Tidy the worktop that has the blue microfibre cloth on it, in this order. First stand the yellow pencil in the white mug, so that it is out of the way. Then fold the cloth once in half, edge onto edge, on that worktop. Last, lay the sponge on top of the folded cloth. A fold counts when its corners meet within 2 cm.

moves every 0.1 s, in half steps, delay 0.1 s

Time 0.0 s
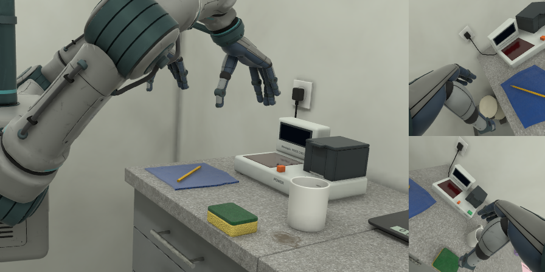C513 R521534496500600501581500558093t515490622i521603619m504605623r487605619l472601598e477502399 L476540586500600500419500442093t515510622i521397619m504395623r487394619l472398598e387545583

hold
Lm500501500
Li498500500m500515501r500508502l500502501
Li496500500m500539494r500536501l501519507
Li495500500m501557477r501558485l504543503
Lm502550466r503559464l508560482
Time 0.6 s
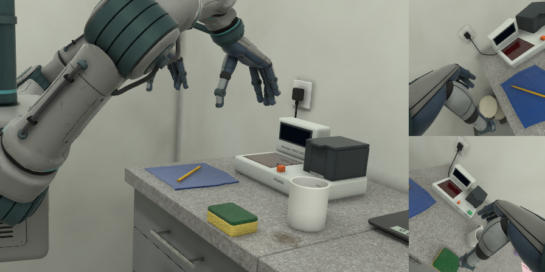C513 R521534496500600501581500558093t515490622i521603619m504605623r487605619l472601598e477502399 L476540586500600500419500442085t515510622i518397619m504424621r487418622l472410604e387545583

Lm502528471r504537462l509547467
Lr503515473l506524471
Lm501503494l503506488
Lt500499500i500501500m500501498r500501494l502502494
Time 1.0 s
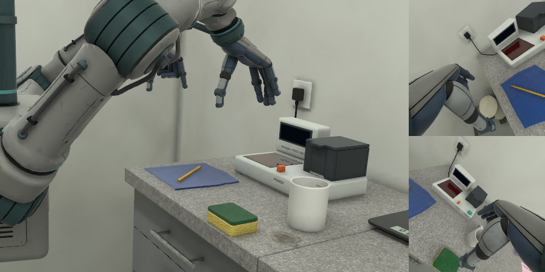C513 R521534496500600501581500558093t515490622i521603619m504605623r487605619l472601598e477502399 L476540586500600500419500442065t515510622i516397619m506463588r491468582l481466575e387545583

R501500490500502500500 L505510497497506499500t500488500i499511503
R504500477500506500500 L513526495495516498500t500488500i499510503
R506500449500512500500 L520540491490524499500t500489500
R508500416500518500500 L524552489488530500500t500491495i500507499
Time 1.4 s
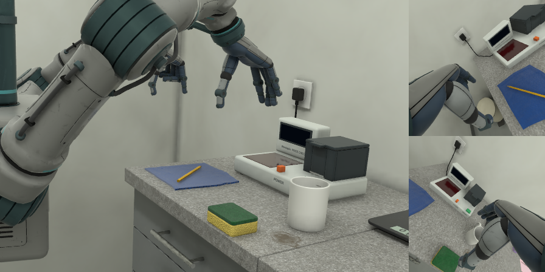C513 R521534493500600501583500556093t515490622i521603619m504605623r487605619l472601598e476502397 L478544585501600498414499449049t515499622i515406621m506463587r491468578l481468571e387546584

R510498394500524500500 L527558487487534498500t500489487i500511489
R511498391500526500500 L529558486486536496500t500491487i501513484
R512500393498524501500e483532427 L530560488487536498500t501491489i501510486
R512500393498524501500e494546430 L529560491487534498500t502489493i502510493
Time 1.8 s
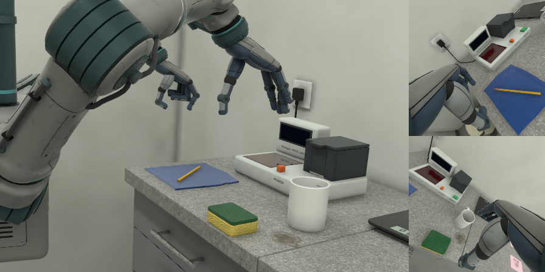C513 R523534470500600502592499540093t515490622i521603619m504605623r487605619l472602598e471505382 L484556582499599488404496473030t515487610i516420610m506463587r491468578l482468571e386550584

R513500392498524501500e491548434 L530560488485534497500t502488496i502510498
R512498393497524499500e488548441 L532558487485536497500i501506499
R509498413497520499500e492542456 L530558488487536498500t500496499i500505499
R506498444498514501500e497530474 L530560488487534498500
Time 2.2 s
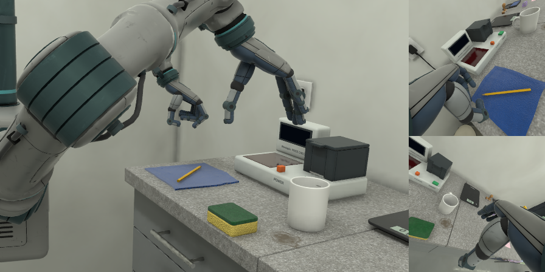C513 R525534447501600502597499523093t515490622i521603619m504605623r487605619l472602598e468516367 L491569579496597478400496501013t518474605i517430605m506464587r491468578l482468571e387551584

R503500473498508501500e501516490 L530562488487534498500i500502500
L531562490487534498500t499502500i500501500
R502500499 L526554490487532498500t500497499i501507498m500501498r500501498l501500499
L522544490489526497500t500499500i500501500m500500499r500501500l501500500
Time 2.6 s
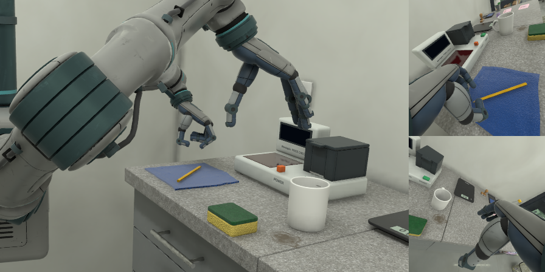C513 R525534442500600501598500518093t515490622i521603619m504605623r487605619l472602598e468521363 L498583576489595471404498527011t517474604i517432605m506464587r491468578l482468570e395548585

L515528494494516497500t501495498i501505498m500501498r500501498l501500499
L505512497t501500500i499497501m500499501r500500501l501499501
hold
L498500501500500500500t500502501
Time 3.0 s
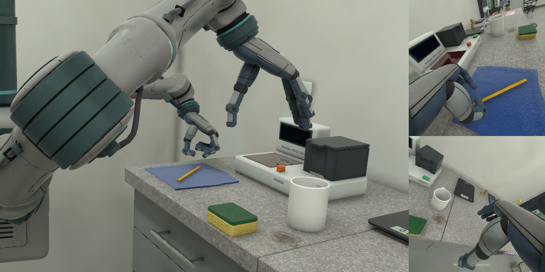C513 R526534441500600501598500518093t515490622i521603619m504605623r487605619l472602598e468520363 L500588575488594468407500537007t518471603i518434605m506464586r491469578l482468570e400547585

Li500499500m500500501
R500500500 Lr500500499
L499510498
L496524497
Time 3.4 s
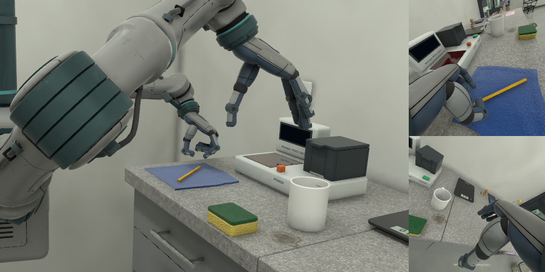C513 R526534441500600501598500518093t515490622i521603619m504605623r487605619l472602598e468520363 L500588575488594468407501537009t518472604i518433605m506463587r491469579l482468570e400547585

L496536497
L499542498
L499538498
L499524498
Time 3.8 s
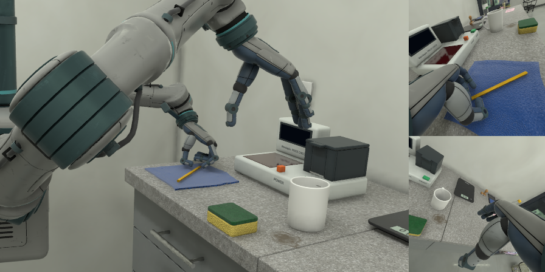C513 R526534441500600501598500519093t515490622i521603619m504605623r487605619l472602598e468520363 L499596574487594468407500537009t518472604i518433605m506463587r491469579l482468570e400549585

L500510500
hold
L500506500
hold
Lt500499501
Lt499495500i500504500
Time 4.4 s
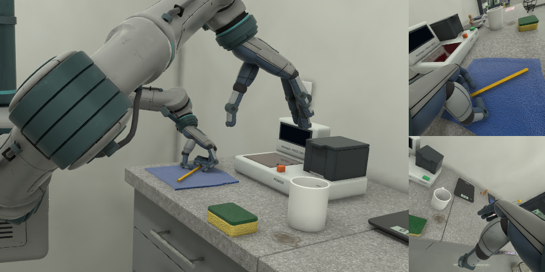C513 R525534441500600501598500519093t515490622i521603619m504605623r487605619l472602598e468520363 L500597574488594468407501537009t518472604i518433604m506463587r491469579l482468570e400549585

L500504500
Li500504500
Li501504500
Lt500498501i501504500
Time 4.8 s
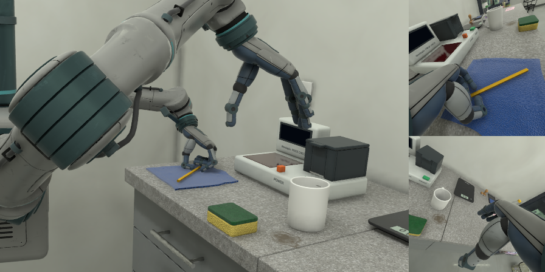C513 R525534441500600501598500519093t515490622i521603619m504605623r487605619l472602598e468520363 L500597574488594468407501537003t518468604i518437604m506464587r491469579l482468570e400549585

Lt500503500i501504499
Li500505499
hold
L498502501i501504499
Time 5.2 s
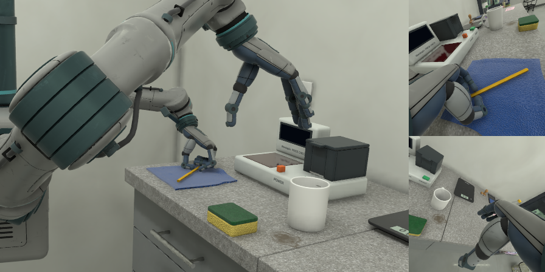C513 R526534441500600501598500518093t515490622i521603619m504605623r487605619l472602598e468520363 L500598574488594468407501537001t518469603i519443603m506464587r491469579l482468570e400549585

Li501504499
Li501504499
Li500504499
Li500502499
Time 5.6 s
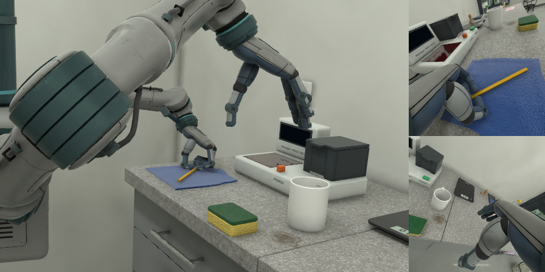C513 R526534441500600501598500519093t515490622i521603619m504605623r487605619l472602598e468520363 L499598574488594468407500537000t518470603i520447602m506464587r491469579l482468570e400549585

Lt500498500i500502499m500500499r500500498
Lt500495499i501503497m500502496r500501496l501501497
Lt500493499i501505497l501501496
Lt500496499i501503498m500502496r500501496l502501496
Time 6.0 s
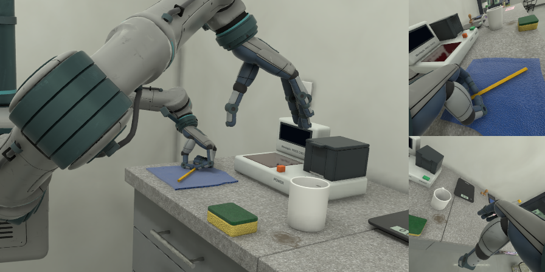C513 R525534441500600501598500519093t515490622i521603619m504605623r487605619l472602598e468520363 L499598574488594468407500537000t518468603i520450601m506464586r491469577l482468569e400549585

Lt500496499i501504499m500502496r500501496l502501496
Lt500496498i500505497m500502496r500501496l501501496
L500498500t500495497i499506496m500501496r500501496l501501496
L500492500t500494496i498506496m500501496r500501496l501500497
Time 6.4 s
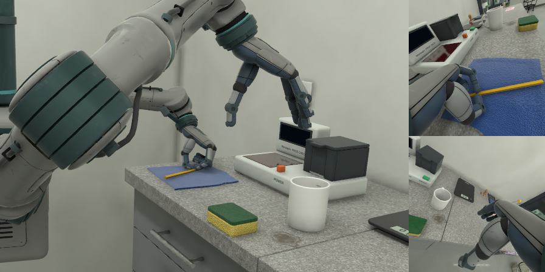C513 R525534441500600501598500519093t515490622i521603619m504605623r487605619l472602598e468520363 L499597574488594468407501537000t518464604i523449602m506467580r492470572l483470563e400549585

L500482500i500508495m500501496r500501496l501500497
L500472500t500495496m500501496r500501496
L500458500m500501496r500501496l500500498
L500446500
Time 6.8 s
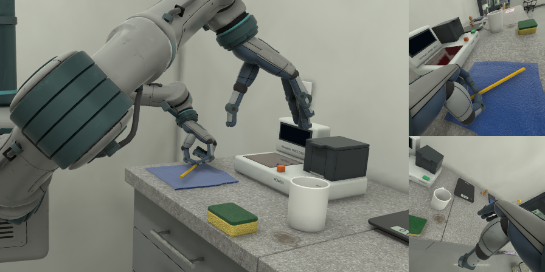C513 R526534441500600501598500519093t515490622i521603619m504605623r487605619l472602598e468520363 L499593574488594468407500537000t518463605i520448603m506468575r492472568l484470559e399548585

L502456499m500500497r500500496l500499499
L502480499
hold
Lm500499498r500499497l501500500
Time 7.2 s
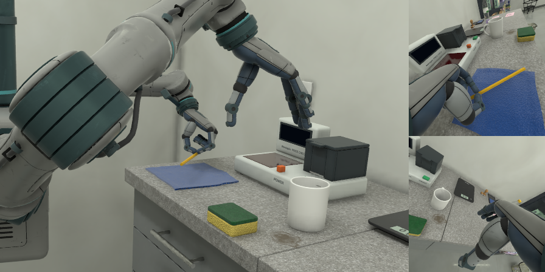C513 R526534441500600501598500519093t515490622i521603619m504605623r487605619l472602598e468520363 L499585574488594468407500537000t518463605i520448603m507468572r492472566l483469557e400546585

L500500500
L508492493502502499500
L520480482507506496500
L537464464513508491500
L553448448520512487500
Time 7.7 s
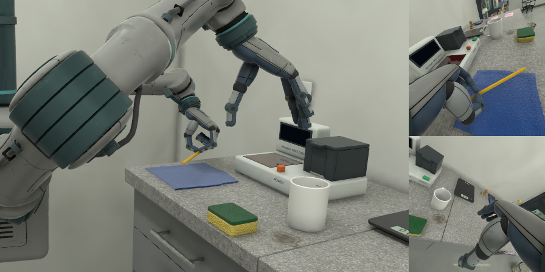C513 R525534442500600501598500519093t515490622i521603619m504605623r487605619l472602598e468520363 L501583573488595470408501539000t518463605i520448603m507468570r492471564l483469556e402545585

L564436437523514483500e549466489
L566436434523516483500
L564440435523516483500
L567436435524514482500
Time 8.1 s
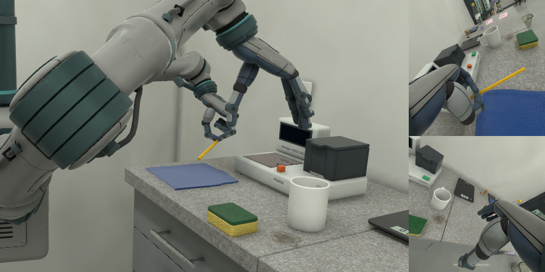C513 R526534441500600501598500518093t515490622i521603619m504605623r487605619l472602598e468520363 L515571560497599486413504549000t518463605i520448603m507468570r492471564l483469556e411538582

L564438435523514483500
L563442433523516483500
L564450430524516482500e558470464
L563454428523514480500
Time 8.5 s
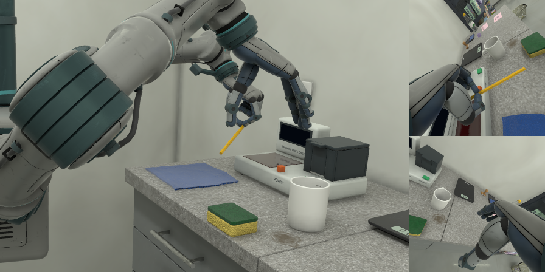C513 R526534441500600501598500518093t515490622i521603619m504605623r487605619l472602598e468520363 L529557546509600504420505560000t518463605i520448603m507468570r492471564l483469556e424527574

L561460425523514480500
L561460420525518479500
L560466419528518480500
L560472414527518478500
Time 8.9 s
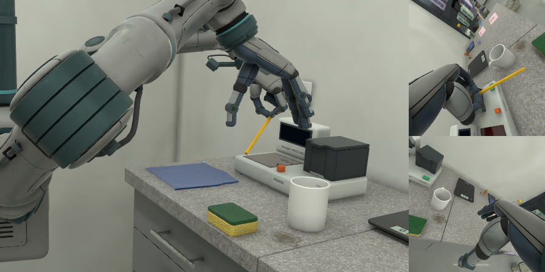C513 R526534441500600501598500518093t515490622i521603619m504605623r487605619l472602598e468520363 L543548530525595519429504570000t518463605i520448603m507468570r492471564l483469556e436521564

L559478413527518478500e549486441
L561482412527518478500e551492435
L561484412527518478500e548492430
L560484410529518477500e546496426
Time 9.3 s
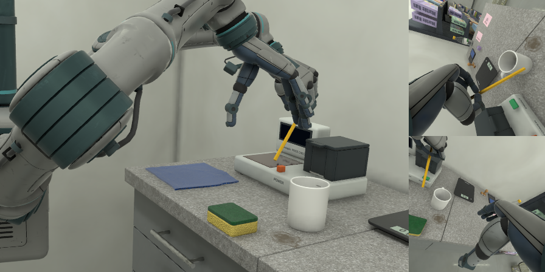C513 R526534441500600501598500518093t515490622i521603619m504605623r487605619l472602598e468520363 L555543514540586532438500578000t518463605i520448603m507468570r492471564l483469556e447517550

L548486426524514482500
L535490447516510487500
L521494472509506491500
hold
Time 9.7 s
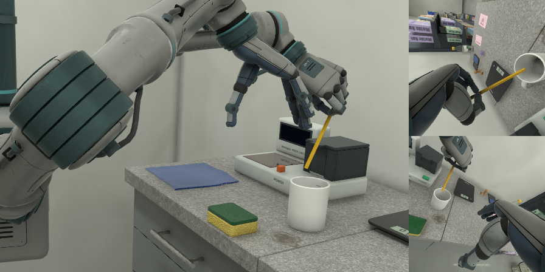C513 R526534441500600501598500518093t515490622i521603619m504605623r487605619l472602598e468520363 L567539496555573541447492584000t518463605i520448603m507468570r492471564l483469556e456517536

hold
hold
L500502500
L500510500
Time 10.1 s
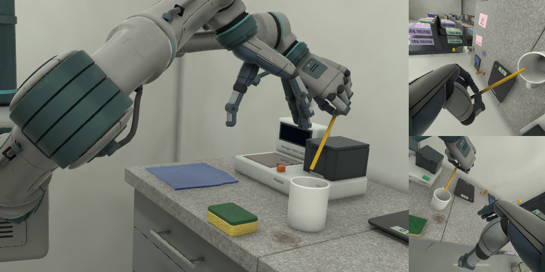C513 R526534442500600501598500519093t515490622i521603619m504605623r487605619l472602598e468520363 L569538494558570542448492585000t518463605i520448603m507468570r492471564l483469556e456517534

L498522501
L496548502499500503500
L494570501
L491584496e499514523
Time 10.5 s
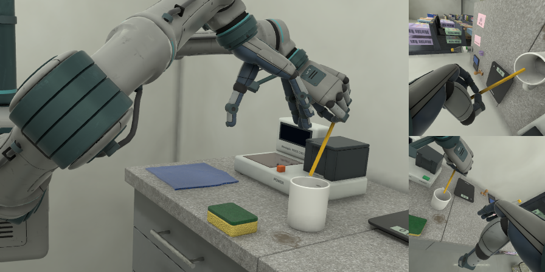C513 R525534441500600501598500519093t515490622i521603619m504605623r487605619l472602598e468520363 L569544494557570542448492585000t518463605i520448603m507468570r492471564l483469556e456517536

L487584493e500514521
L489576492
L492560493
L495540496498500501500
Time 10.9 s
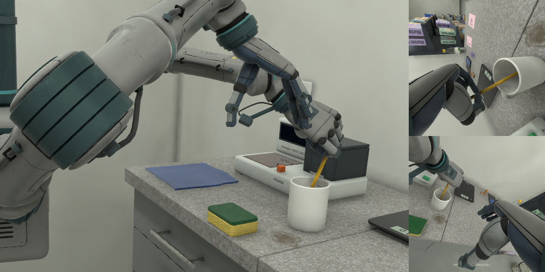C513 R526534441500600501598500519093t515490622i521603619m504605623r487605619l472602598e468520363 L567560493557571542448491585000t518463605i520448603m507468570r492471564l483469556e456520540

L497518499
L498508501
hold
hold
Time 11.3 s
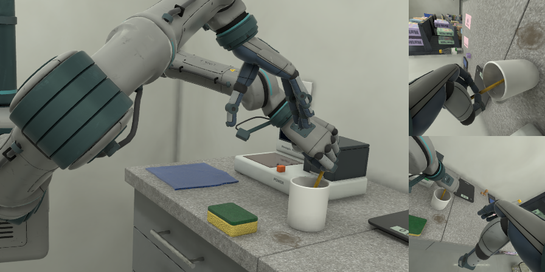C513 R526534441500600501598500519093t515490622i521603619m504605623r487605619l472602598e468520363 L566567492557571541448492585000t518463605i520448603m507468570r492471564l483469556e456520540

Lt500496497i501507496r500500499
Lt500499499i500502499
Lt500501500i500499500r499500500l499500500
Lt500504500i499497501r499500500l499500500
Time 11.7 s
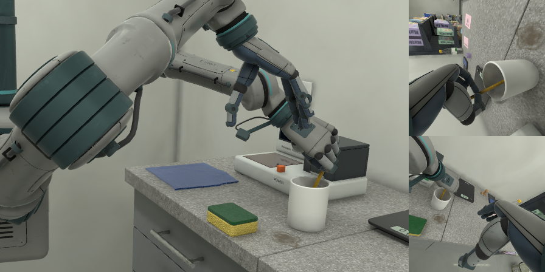C513 R526534441500600501598500519093t515490622i521603619m504605623r487605619l472602598e468520363 L566567492557571541448492585000t518463605i520448604m507468570r492471564l483469556e456520540

Lt500506501i500495501r500500499l501500500
Lt499509499i498487502m500500503r500499505l500499504
Lt499504499m500498511r500499506l500500506
Lm500497513l500499510
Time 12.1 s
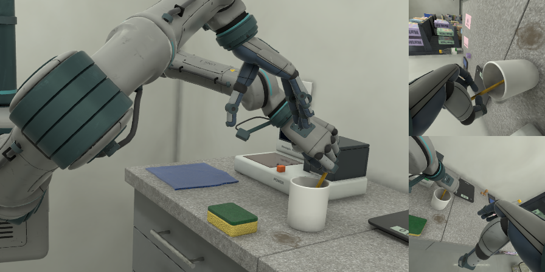C513 R526534441500600501598500519093t515490622i521603619m504605623r487605619l472602598e468520363 L566567492557571541448492585000t518468605i520444605m507468570r492471565l483469556e456520540

Lm500498511r500500506l500500506
Lt500499500i500500499m500498507r500500505
Lm500499503r500499504l500499502
Lm500499502r499498504l500499505
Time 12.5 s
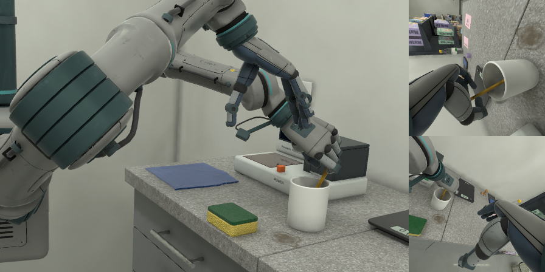C513 R526534441500600501598500519093t515490622i521603619m504605623r487605619l472602598e468520363 L566567492557571541448492585006t518470604i518434605m507465585r492470575l482469565e456520540

Ll500499505
hold
L500496500
L496472497
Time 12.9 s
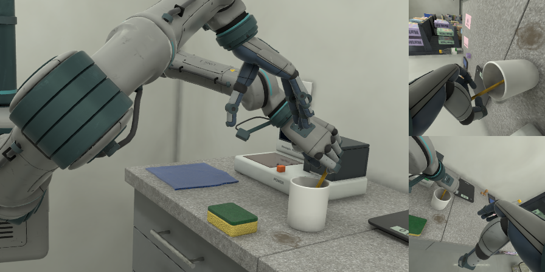C513 R526534441500600501598500519093t515490622i521603619m504605623r487605619l472602598e468520363 L566567492557571541448492585005t518470604i518434605m507464586r491468578l482468570e456520540

L490446494
L480428497e484480504
L472424504e478480514
L458446528495502507500
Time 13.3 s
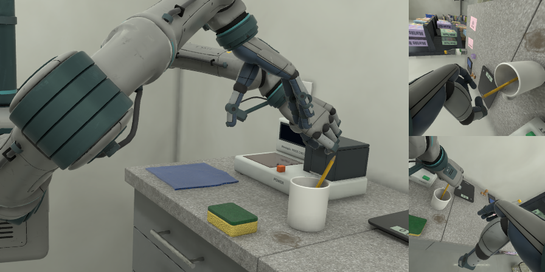C513 R526534441500600501598500519093t515490622i521603619m504605623r487605619l472602598e468520363 L563555492557571541448492585005t518470604i518434605m507464586r491468579l482468570e453517541

L448474554487502514500
L439498575484500516500
L433510585485500518500
L431516586485502518500e443530579
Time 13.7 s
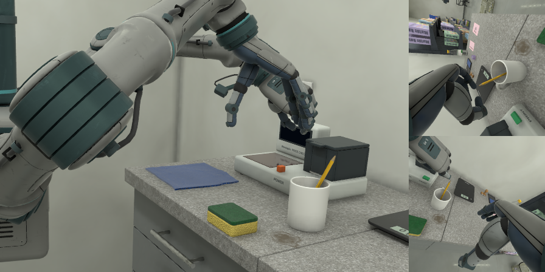C513 R526534441500600501598500519093t515490622i521603619m504605623r487605619l472602598e468520363 L553550502552578535450494586005t518470604i518434605m507464586r491468579l482468570e445516552

L429516587483502519500e443538575
L431518586484502520500e442538564
L432518588484502520500
L432522588483500519500
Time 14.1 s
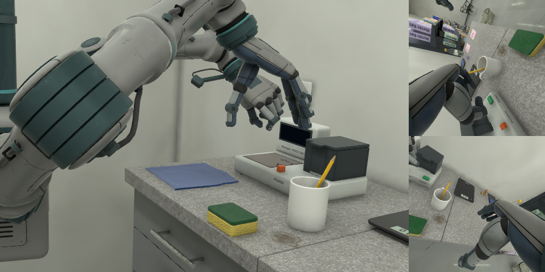C513 R526534441500600501598500519093t515490622i521603619m504605623r487605619l472602598e468520363 L535554523540588524452499588005t518470604i518434605m507464586r491468579l482468570e432523568

L431524586483500519500
L434528582486502519500
L435532584486502519500
L435538584486500517500
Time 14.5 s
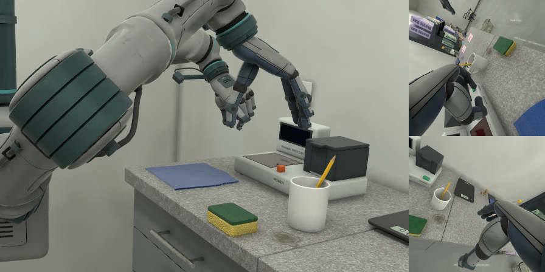C513 R525534441500600501598500519093t515490622i521603619m504605623r487605619l472602598e468520363 L520559541529595513453503588005t518470604i518434605m507464586r491468579l482468570e418531578

L435542581487500514500e446544523
L436546579487502514500e453548519
L436550579488502516500
L438554578490500515500
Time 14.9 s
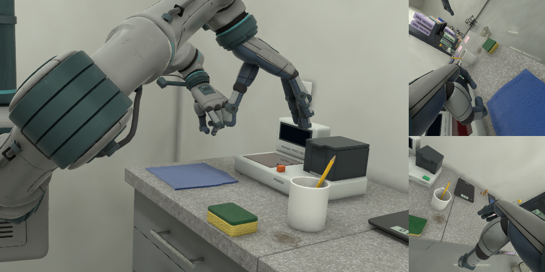C513 R525534441500600501598500519093t515490622i521603619m504605623r487605619l472602598e468520363 L508567556521598504453507588005t518470604i518434605m507464586r491468579l482468570e407540583

L440558577489500513500
L438560578489502513500
L440556574489502513500
L451548564491500512500
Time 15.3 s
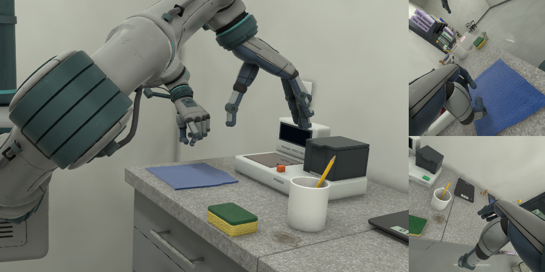C513 R525534441500600501598500519093t515490622i521603619m504605623r487605619l472602598e468520363 L492580575511599494453510588005t518470604i518434605m507464586r491468579l482468570e397547585

L466536546494500510500
L481518524
L492506507
hold
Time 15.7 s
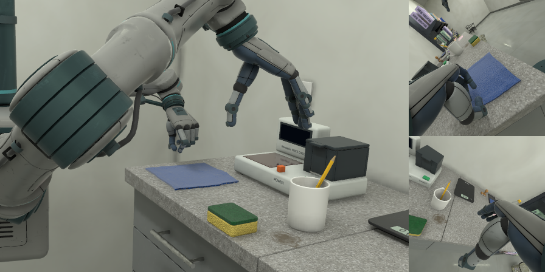C513 R526534441500600501598500519093t515490622i521603619m504605623r487605619l472602598e468520363 L486587583505599490453511587005t518470604i518434605m507464586r491468579l482468570e395550585

hold
L502518499
L502536499
L502548499
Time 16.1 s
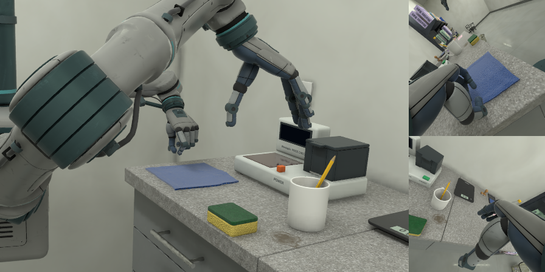C513 R526534441500600501598500519093t515490622i521603619m504605623r487605619l472602598e468520363 L486589583505599491453511587005t518470604i518434605m507464586r491468579l482468570e394551585

L502548499
L500538500
L500520500
hold
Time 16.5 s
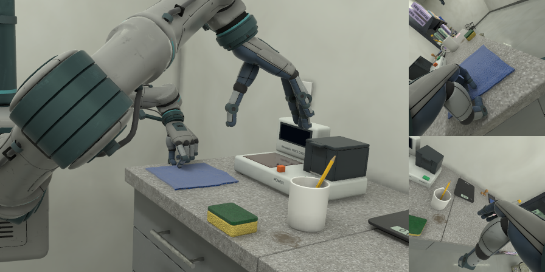C513 R526534441500600501598500519093t515490622i521603619m504605623r487605619l472602598e468520363 L486598583505599491453511587005t518470604i518434605m507464586r491468579l482468570e394552585

L500508500
L500508500
hold
Lt500496501i500504500
hold
Li500504500
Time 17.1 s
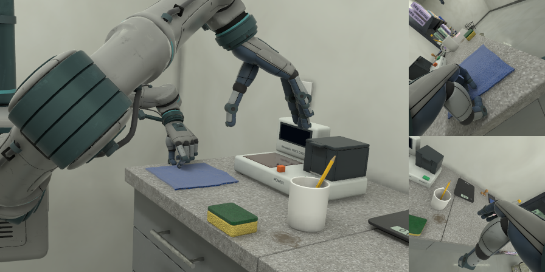C513 R525534441500600501598500519093t515490622i521603619m504605623r487605619l472602598e468520363 L486598583505599491453510587005t517470603i518435605m507464586r491468579l482468570e394552585

Lt501497500i501505499
Li501505499
Lt500497500i501505499
Lt500502500i500504499
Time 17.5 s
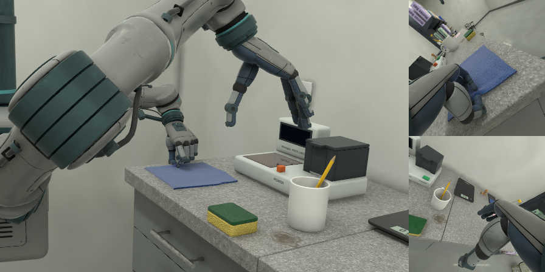C513 R525534441500600501598500518093t515490622i521603619m504605623r487605619l472602598e468520363 L486598583505599491453510587000t517466604i519441604m507464586r491468579l482468570e394552585

Li500504499
Li500504499
Lt500502501i501504499
Li501504499
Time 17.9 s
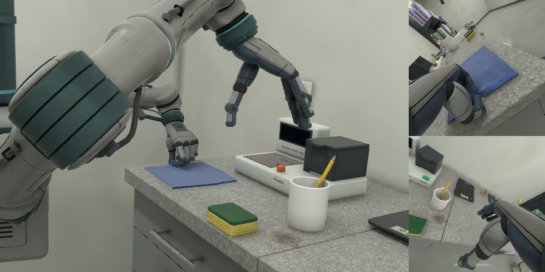C513 R525534441500600501598500518093t515490622i521603619m504605623r487605619l472602598e468520363 L486598582505599491453510587000t517467603i520446603m507464586r491468579l482468570e394552585

Lt500499500i500501499
Lt501495499i501503498m500501498r500501497l501500499
Lt501492498i501506496m500502496r501501496l501501496
Lt501492497i501507495m500502496l502501496
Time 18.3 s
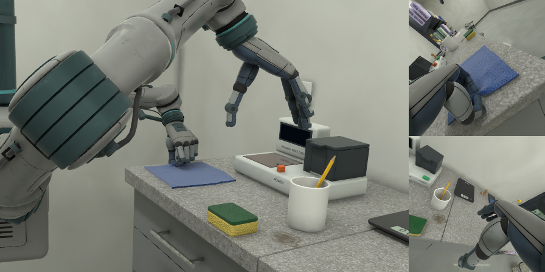C513 R525534441500600501598500518093t515490622i521603619m504605623r487605619l472602598e468520363 L486598582505600491453510588000t517466603i520448602m507464586r491468579l482468570e394552585

Lt501493497i501508495m500502496r500501496l502501496
L500504500i501509494m500502496r500501496l501501496
Lm500501496r500501496l501501496
Lt501494496m500501496r500501496l501501496
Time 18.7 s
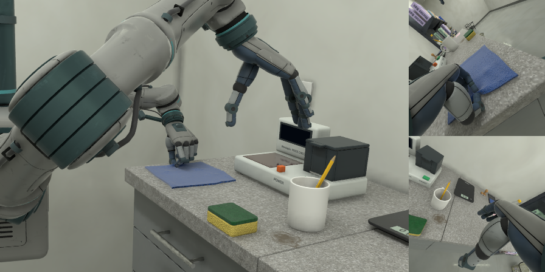C513 R525534441500600501598500519093t515490622i521603619m504605623r487605619l472602598e468520363 L486598583505599491453510587000t518462603i520447603m507467581r492470574l484469565e394552585

Lm500501496r500501496l501500497
Lm500501496r500501496l500500498
Lm500501496r500501496l500500498
Lm500500497r500501496l500499498
Lm500500497r500500496
Ll500499499
Lm500499498r500500497
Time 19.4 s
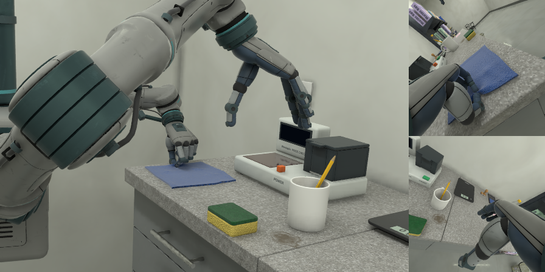C513 R525534441500600501598500518093t515490622i521603619m504605623r487605619l472602598e468520363 L486598583505599491453511587000t518462603i520447603m507468572r492472566l484469557e394552585

Lm500499498r500500497
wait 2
L501498497501500502500
L502490495506500503500
L506472490513502507500i502510493
L509454484516504509500
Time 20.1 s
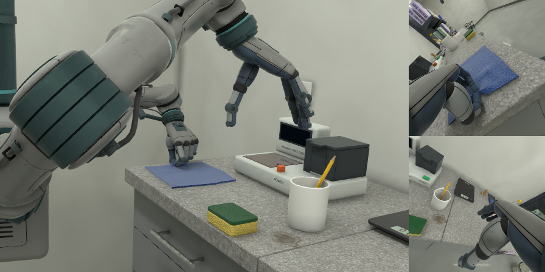C513 R526534442500600501598500519093t515490622i521603619m504605623r487605619l472602598e468520363 L486597582504600493452508588000t517462604i520447603m507467570r492472564l483469556e394552585

L514446472520502512500
L521448463526500513500
L526466451527500515500
L531488440527500515500
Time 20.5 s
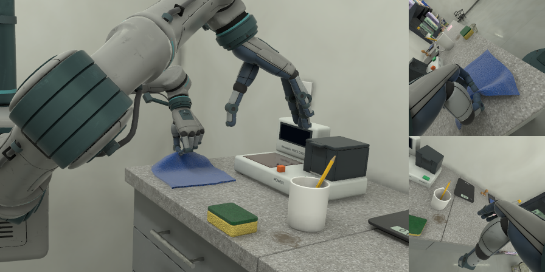C513 R525534441500600501598500518093t515490622i521603619m504605623r487605619l472602598e468520363 L489587577496600508454491588000t517462604i520447603m507467570r492472564l483469556e399546585

L532510434527494515500e546476493
L530526438524486514500
L526532444522482515500
L524528452522480515500
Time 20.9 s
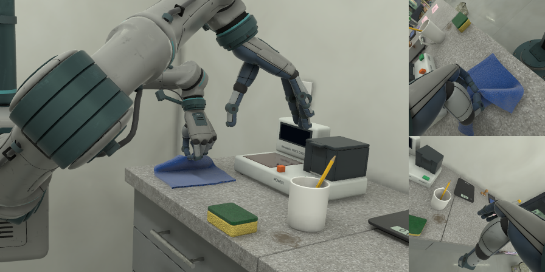C513 R526534441500600501598500518093t515490622i521603619m504605623r487605619l472602598e468520363 L495588564483595527452468582000t517462604i520447603m507467570r492472564l483469556e409540583

L523520460523480517500
L523512467525480520500
L520508471525482520500
L520508471525482520500
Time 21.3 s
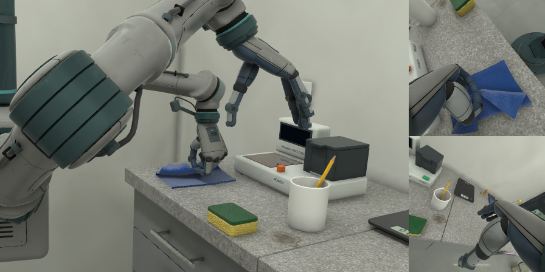C513 R526534441500600501598500518093t515490622i521603619m504605623r487605619l472602598e468520363 L499592556466585540446448566000t517462604i520447603m507467570r492472564l483469556e423533577

L515506478519488514500
L508504486511494508500
hold
L500500500500498500500
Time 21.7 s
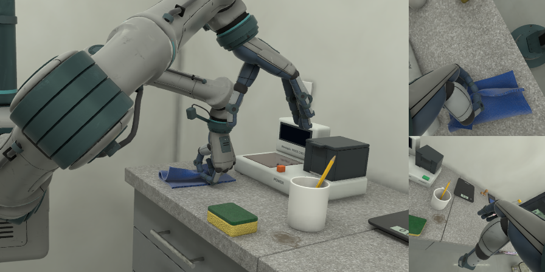C513 R526534441500600501598500518093t515490622i521603619m504605623r487605619l472602598e468520363 L502593551453575547447434553000t517462604i520447603m507467570r492472564l483469556e434527570

hold
hold
hold
hold
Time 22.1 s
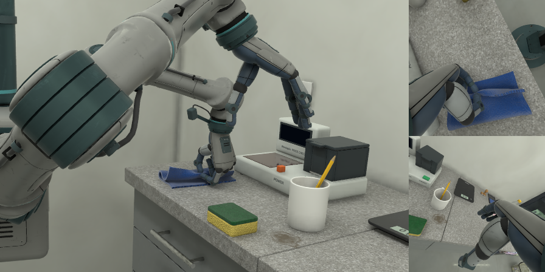C513 R526534441500600501598500519093t515490622i521603619m504605623r487605619l472602598e468520363 L502593551452574547447433552000t517462604i520447603m507467570r492472564l483469556e434527570

hold
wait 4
Lt501495496i502508494m500500501r500499500l500500502
Lt501500498i500500498m500500503r500500503
Lt501506500i499490501m500498509r499498509l500501509
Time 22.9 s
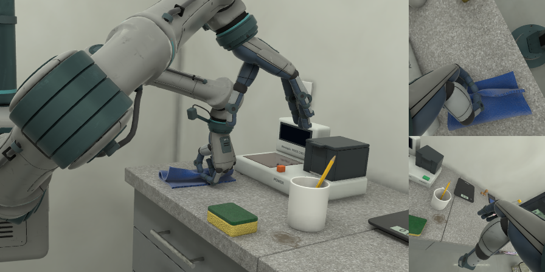C513 R526534441500600501598500518093t515490622i521603619m504605623r487605619l472602598e468520363 L502593551452574547447433552000t517462604i520447603m507468570r492471565l483469557e434527570

Lt501509502i498488502m500498510r499499508l499499512
Lt500509503i498488503
Lt500504500i499495501r500499503l500498506
Lm499499503r500499503l500499502
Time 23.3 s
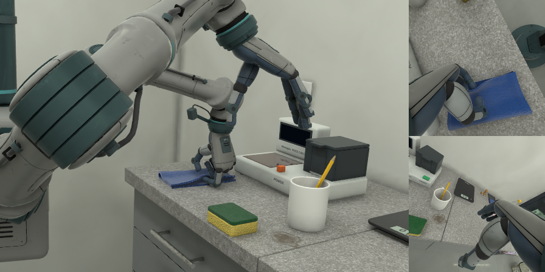C513 R526534441500600501598500519093t515490622i521603619m504605623r487605619l472602598e468520363 L502593551452574547447433552005t518470605i518435605m507466580r491470574l482469567e434527570

Lm499499503r500499503l500499502
Lm500499503
Lm500499503
Lm500499503l501500501
hold
L502498499m500499502
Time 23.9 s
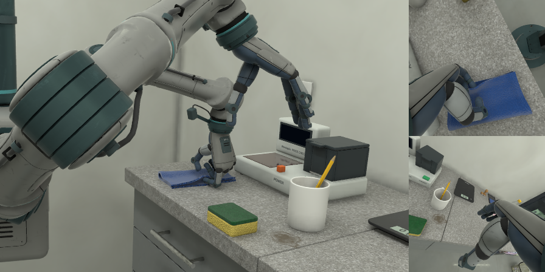C513 R526534441500600501598500519093t515490622i521603619m504605623r487605619l472602598e468520363 L502593551452574547447433552007t518471604i518433605m506464585r492469578l482468570e434527570

L504492495
L511482487
L519468480
L521462477501494497500e514488483
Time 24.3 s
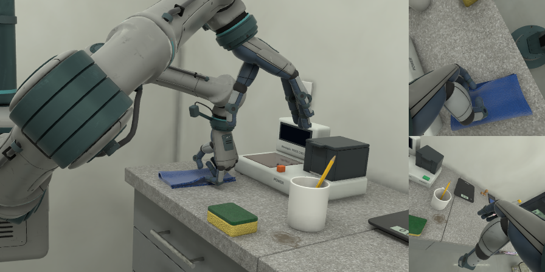C513 R526534442500600501598500519093t515490622i521603619m504605623r487605619l472602598e468520363 L504590549452574547447433552008t518471604i518433605m506464587r492469578l482468570e435526568

L518462479499482489500
L512462480498474483500
L508462482498468480500
L506468478498468480500
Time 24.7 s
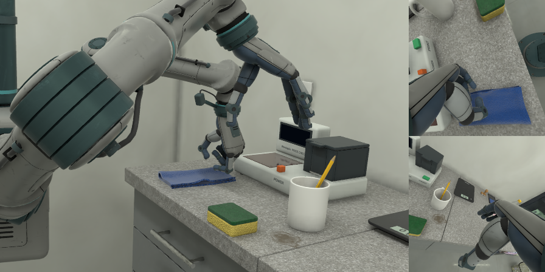C513 R526534442500600501598500519093t515490622i521603619m504605623r487605619l472602598e468520363 L507581544453579539434439544008t518471604i518433605m506464587r492469578l482468570e435523566

L507472471498468480500
L508478461498468480500
L509484454497468479500e488484495
L509490447497468479500e492484493
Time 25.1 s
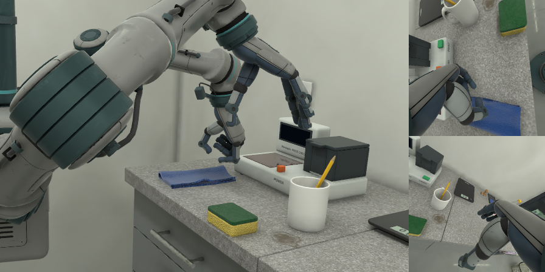C513 R526534441500600501598500519093t515490622i521603619m504605623r487605619l472602598e468520363 L509576536457586527417451526008t518471604i518433605m506464587r492469578l482468570e431518565

L510494444497468481500e495480487
L509494442498468480500e497474481
L509496442498468480500
L508496441497468479500
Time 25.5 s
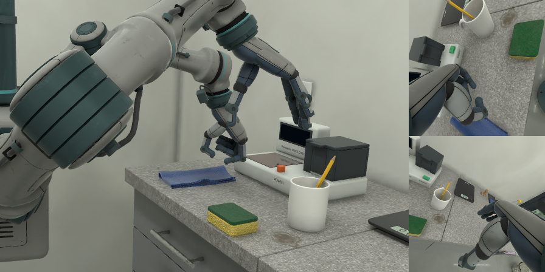C513 R526534441500600501598500519093t515490622i521603619m504605623r487605619l472602598e468520363 L511575524466593516406465505008t518471604i518433605m506464587r492469578l482468570e430513562

L509496438497468479500
L509498433497468479500
L510502428497468481500e512466448
L513506420498468480500e519468435
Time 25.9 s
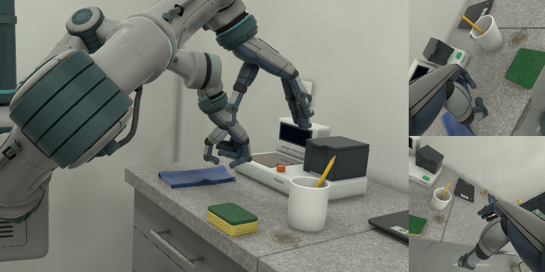C513 R526534441500600501598500519093t515490622i521603619m504605623r487605619l472602598e468520363 L514575509478597507404480482008t518471604i518433605m506464587r492469578l482468570e430505554

L514508414497468479500e520466420
L513510413497468479500e519466407
L512510411497468479500e519470398
L511508425498472483500e515482412
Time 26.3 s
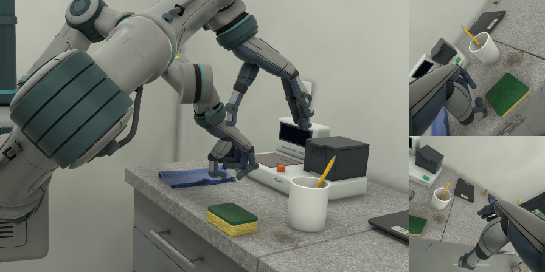C513 R526534442500600501598500518093t515490622i521603619m504605623r487605619l472602598e468520363 L517576493490600502408492462008t518471604i518433605m506464587r492469578l482468570e434498536

L508506452499482489500
L504504475499490494500
hold
L500500500499500498500
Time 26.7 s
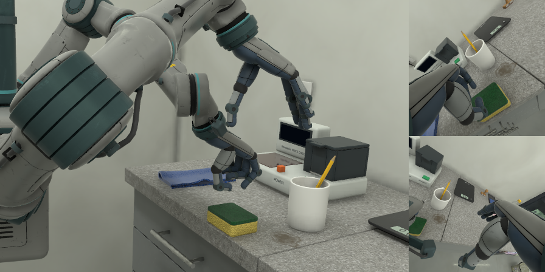C513 R526534441500600501598500518093t515490622i521603619m504605623r487605619l472602598e468520363 L519578481500600500414500449008t518471604i518433605m506464587r492469578l482468570e437495522

hold
hold
Lt500500501i500499502m500500501
Lt500506507i499491510m499495507r499499503l500500502
Lt501518515i499478514m498476528r498491524l499495514
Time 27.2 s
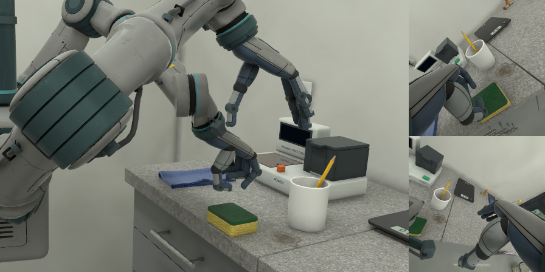C513 R526534441500600501598500519093t515490622i521603619m504605623r487605619l472602598e468520363 L519578481500600500414500449008t518471604i518433605m506464587r492469578l482468570e436495522

Lt499530516i501469511m497456534r496462542l494477530
Lt499529510i503477505m499445525r497439536l489449530
Lt497521503i502486499m500460509r498443517l491439513
Li503494498m500477500r500465501
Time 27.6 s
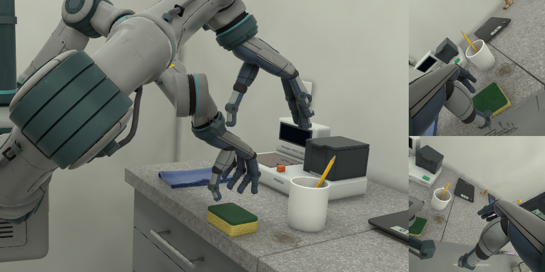C513 R526534441500600501598500519093t515490622i521603619m504605623r487605619l472602598e468520363 L519578481500600500414500449072t518500622i518402620m504422622r488434620l475445601e436495522

Lm500488499r500485497l500481494
Lr500491497l501493496
L500506500t499488500i501511503m500506500r500507498l501502501
L500518500i500511503m500507500l501506503
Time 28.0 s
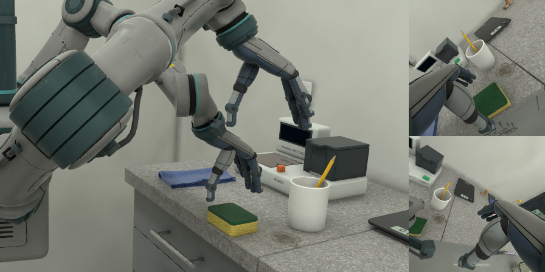C513 R526534441500600501598500519093t515490622i521603619m504605623r487605619l472602598e468520363 L519578481500600500414500449093t515509622i521397619m504397623r487399621l471402600e436495522

L502536499t500498500i500499500m500501500r500505500l500504502
L502552499t500490501i500503501m500505501r500502500l500504502e522512490
L502554499t500498499i500502500m500505500l500500501
L502544499t500498499m500505500r500502500
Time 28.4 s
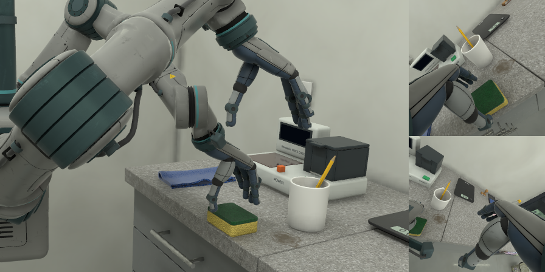C513 R525534441500600501598500519093t515490622i521603619m504605623r487605619l472602598e468520363 L519583480500600500414500449084t515501622i521403621m504401623r487405619l472405602e439497520

L500526500t500498500i500503501m500501500l500501500
L499510498t501483500i500510502m500504500
Lt502472497i500515502m500508500
Lt500506500i500498500m500500499l500502501
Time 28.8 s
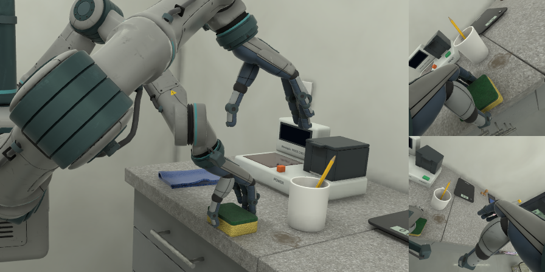C513 R526534441500600501598500519093t515490622i521603619m504605623r487605619l472602598e468520363 L519591480500600500414500449073t515495622i521408622m504407623r488406620l472407603e442498518

Lt499515500i500493499m500497500
Lt500511500i500497500m500505500r500511500l500502501
Lt500503499i499500500m500505500l500506502
Lt500501500i500501500m500505500r500504500l500507502
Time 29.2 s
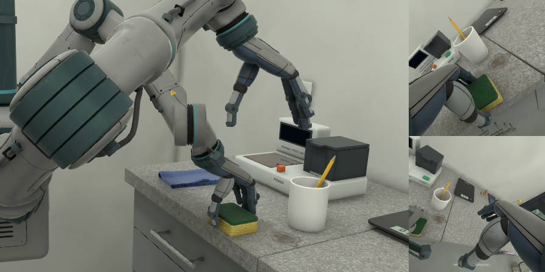C513 R526534441500600501598500519093t515490622i521603619m504605623r487605619l472602598e468520363 L519591480500600500414500449072t515496622i521409622m504410623r487409620l472409603e442498518

Lt500499500m499500500r500502500
Lt500494500i500503500m500501500
Lt500495500i500505500m500504500r500502500l500498500
Lt500495500i500506500
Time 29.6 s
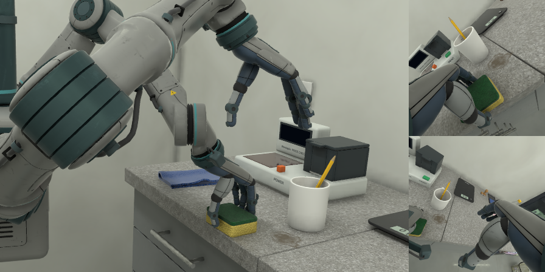C513 R526534441500600501598500519093t515490622i521603619m504605623r487605619l472602598e468520363 L519591480500600500414500449067t515494622i521411623m504414623r488416620l472416605e441498518

Lt500495500i500505500l500499500
Lt500497500m500501500r500503500l501504501
Lt500494500i500505501m500502500r500507500l501508502
Lt500489499i500508501m500504500
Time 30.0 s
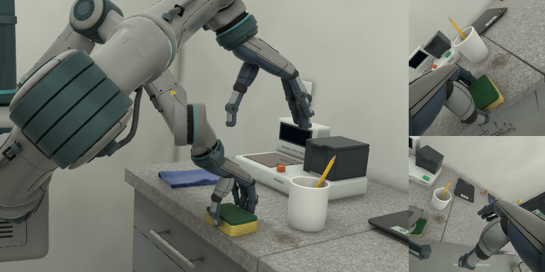C513 R526534441500600501598500519093t515490622i521603619m504605623r487605619l472602598e468520363 L519591480500600500414500449059t515491622i521416623m504417623r487417620l472415606e441498518

Lt500486498i500509500m500505499
hold
Ll500501500
Li500506500m500503500r500504500l500502500
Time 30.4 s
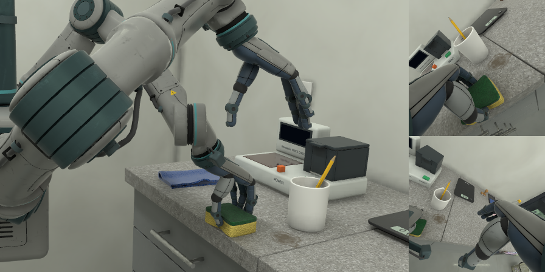C513 R526534441500600501598500519093t515490622i521603619m504605623r487605619l472602598e468520363 L519591480500600500414500449049t515485622i521421623m504420622r487422620l473421607e441498518

Lt500494499r500505500l500504501
Lt500495500i500504500r500505500
L500494500t500496500i500505500m500503500r500506499l500504501
L500484500m500503500l500504500
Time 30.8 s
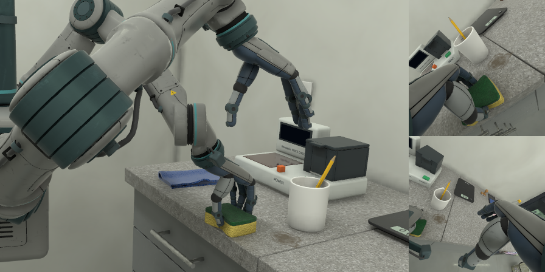C513 R526534441500600501598500519093t515490622i521603619m504605623r487605619l472602598e468520363 L519591480500600500414500449047t516484622i521423623m504422623r487424620l472424607e441498518

L499464503500502500500t499495499i500504499
L498444508500506500500m500503500r500504500l500502500e479490532
L492446523500514500500
L489466543500526500500t499496500i500503500
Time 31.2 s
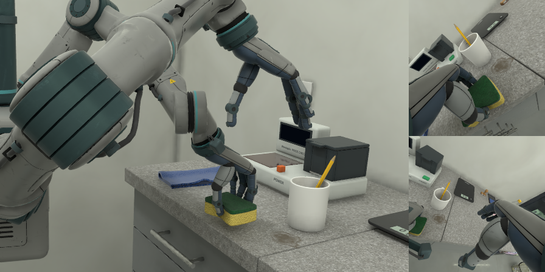C513 R526534441500600501598500519093t515490622i521603619m504605623r487605619l472602598e468520363 L519586481500600500413500450047t516486622i521423623m504424623r487427619l472428608e438496521

L486484553500536500500
L484492557500538500500m500501500e468522600
L482494558498538501500
L483494560498538501500
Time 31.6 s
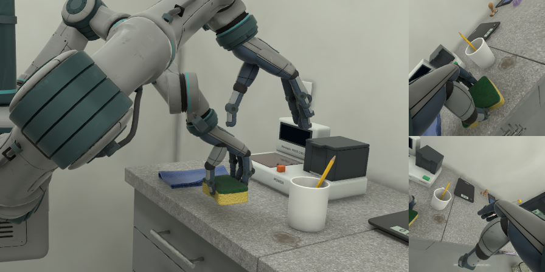C513 R526534441500600501598500519093t515490622i521603619m504605623r487605619l472602598e468520363 L516579491501600500404501473049t516488623i521423623m504424623r487428620l472429608e432498540

L483494560501538502500
L484494557501538502500
L484492557500538500500e459562582
L485492559500538500500
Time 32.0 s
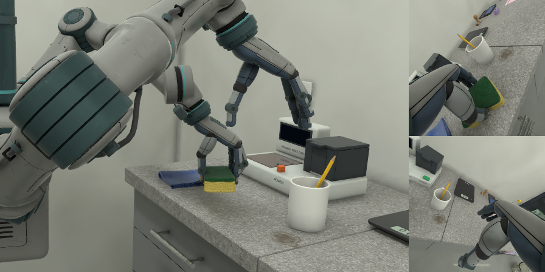C513 R526534441500600501598500519093t515490622i521603619m504605623r487605619l472602598e468520363 L512577504500600500400500501049t516488623i521423623m504424623r487428620l472429608e423507560

L482496563500538500500
L481498565500538500500
L482500574500540500500
L479504582500540500500
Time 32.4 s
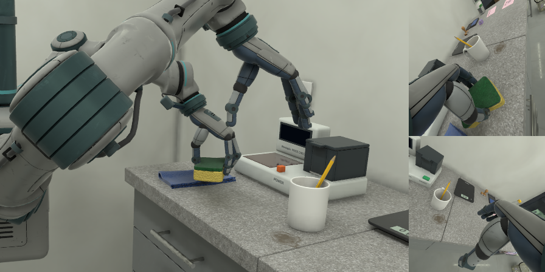C513 R526534441500600501598500519093t515490622i521603619m504605623r487605619l472602598e468520363 L509576516500600500403500526049t516488623i521423623m504424623r487428620l472429608e413521575

L478508588500538500500
L477508590500538500500
L476508589501540502500
L478510588503540501500
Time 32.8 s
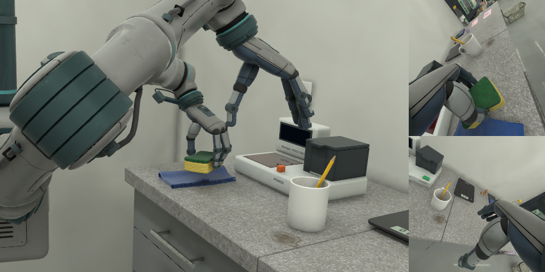C513 R526534442500600501598500519093t515490622i521603619m504605623r487605619l472602598e468520363 L504577537501600499417501556049t516488623i521423623m504424623r487428620l472429608e404535582

L482516574502534499500
L487522555500524500500
L492532532501514502500
L496540514
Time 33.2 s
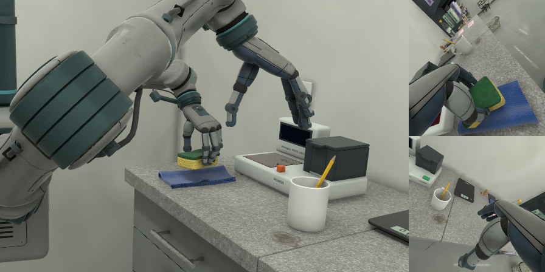C513 R526534442500600501598500519093t515490622i521603619m504605623r487605619l472602598e468520363 L500581553501600499433501574049t516488623i521423623m504424623r487428620l472429608e401541584

L500538504
L500524500
L500512500
L500504500
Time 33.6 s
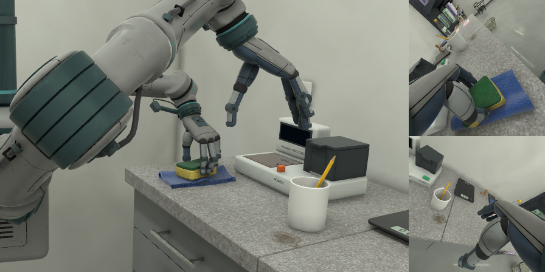C513 R526534441500600501598500518093t515490622i521603619m504605623r487605619l472602598e468520363 L499588555500600500435500576049t516488623i521423623m504424623r487428620l472429608e401543584

hold
hold
hold
Lt499499499i500498500m500496500r500496500l500495499
Lt499506500i500489500m500487500r500485501l500486498
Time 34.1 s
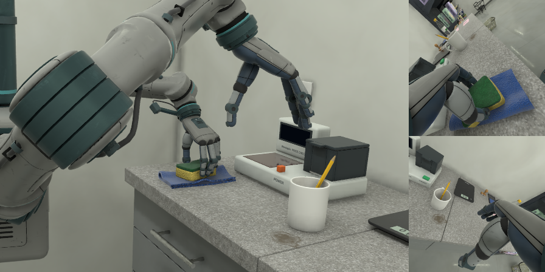C513 R526534441500600501598500519093t515490622i521603619m504605623r487605619l472602598e468520363 L499589555500600500435500576049t516488623i521423623m504424623r487428620l472429608e401543584

Lt499511499i500484499m500482500r501482500l500482496
Lt499511499i500486498r501482499l501487497
Lt500507499l500490497
Lt500502500l500494498
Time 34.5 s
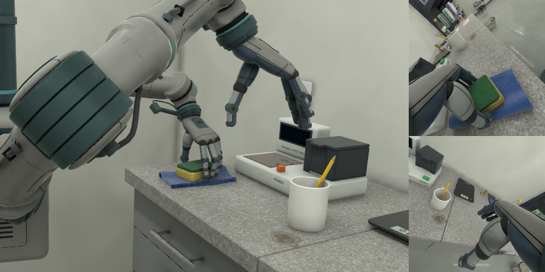C513 R526534441500600501598500519093t515490622i521603619m504605623r487605619l472602598e468520363 L499589555500600500435500576078t515499622i521407622m504406623r488407620l473410604e401543584

hold
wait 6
L500498500
L500484500
L500464500e500498500
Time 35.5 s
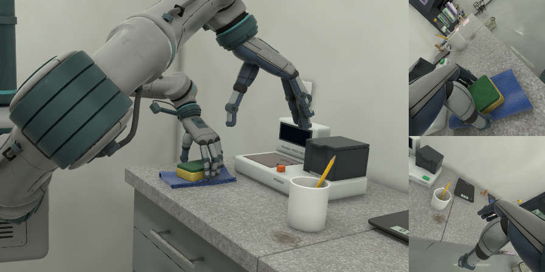C513 R526534441500600501598500519093t515490622i521603619m504605623r487605619l472602598e468520363 L499589555500600500435500576080t515500622i521405621m504405623r488404619l472406602e401543584

L500432500
L500406500
L502390499
L502394499
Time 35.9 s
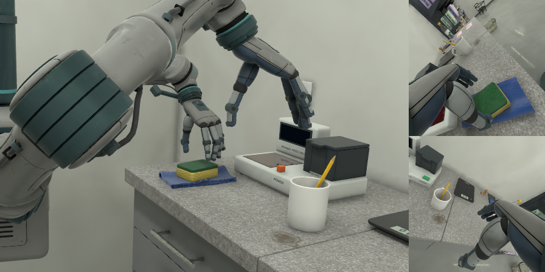C513 R526534442500600501598500519093t515490622i521603619m504605623r487605619l472602598e468520363 L499577555500600500435501576080t515500622i521405621m504405623r488404619l472406602e402540583

L500420500
L500454500
L500478500
hold
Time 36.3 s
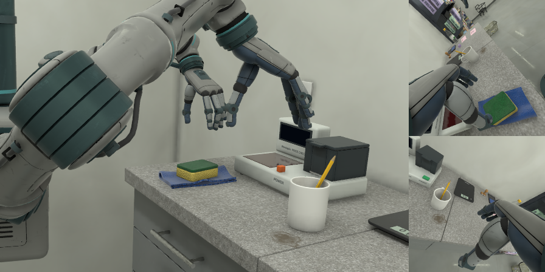C513 R526534441500600501598500518093t515490622i521603619m504605623r487605619l472602598e468520363 L499557555500600500435500576080t515500622i521405621m504405623r488404619l472406602e404533581

hold
hold
hold
hold
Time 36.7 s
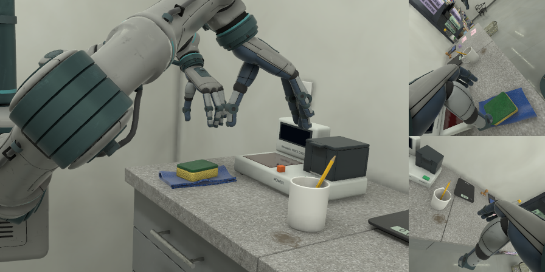C513 R526534441500600501598500519093t515490622i521603619m504605623r487605619l472602598e468520363 L499556555500600500435500576080t515500622i521405621m504405623r488404619l472406602e404532581

hold
hold
hold
hold
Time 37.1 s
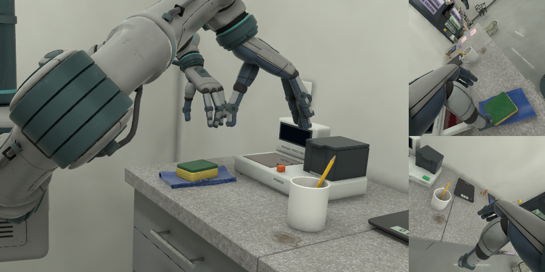C513 R526534441500600501598500519093t515490622i521603619m504605623r487605619l472602598e468520363 L499556555500600500435500576080t515500622i521405621m504405623r488404619l472406602e404532581

done
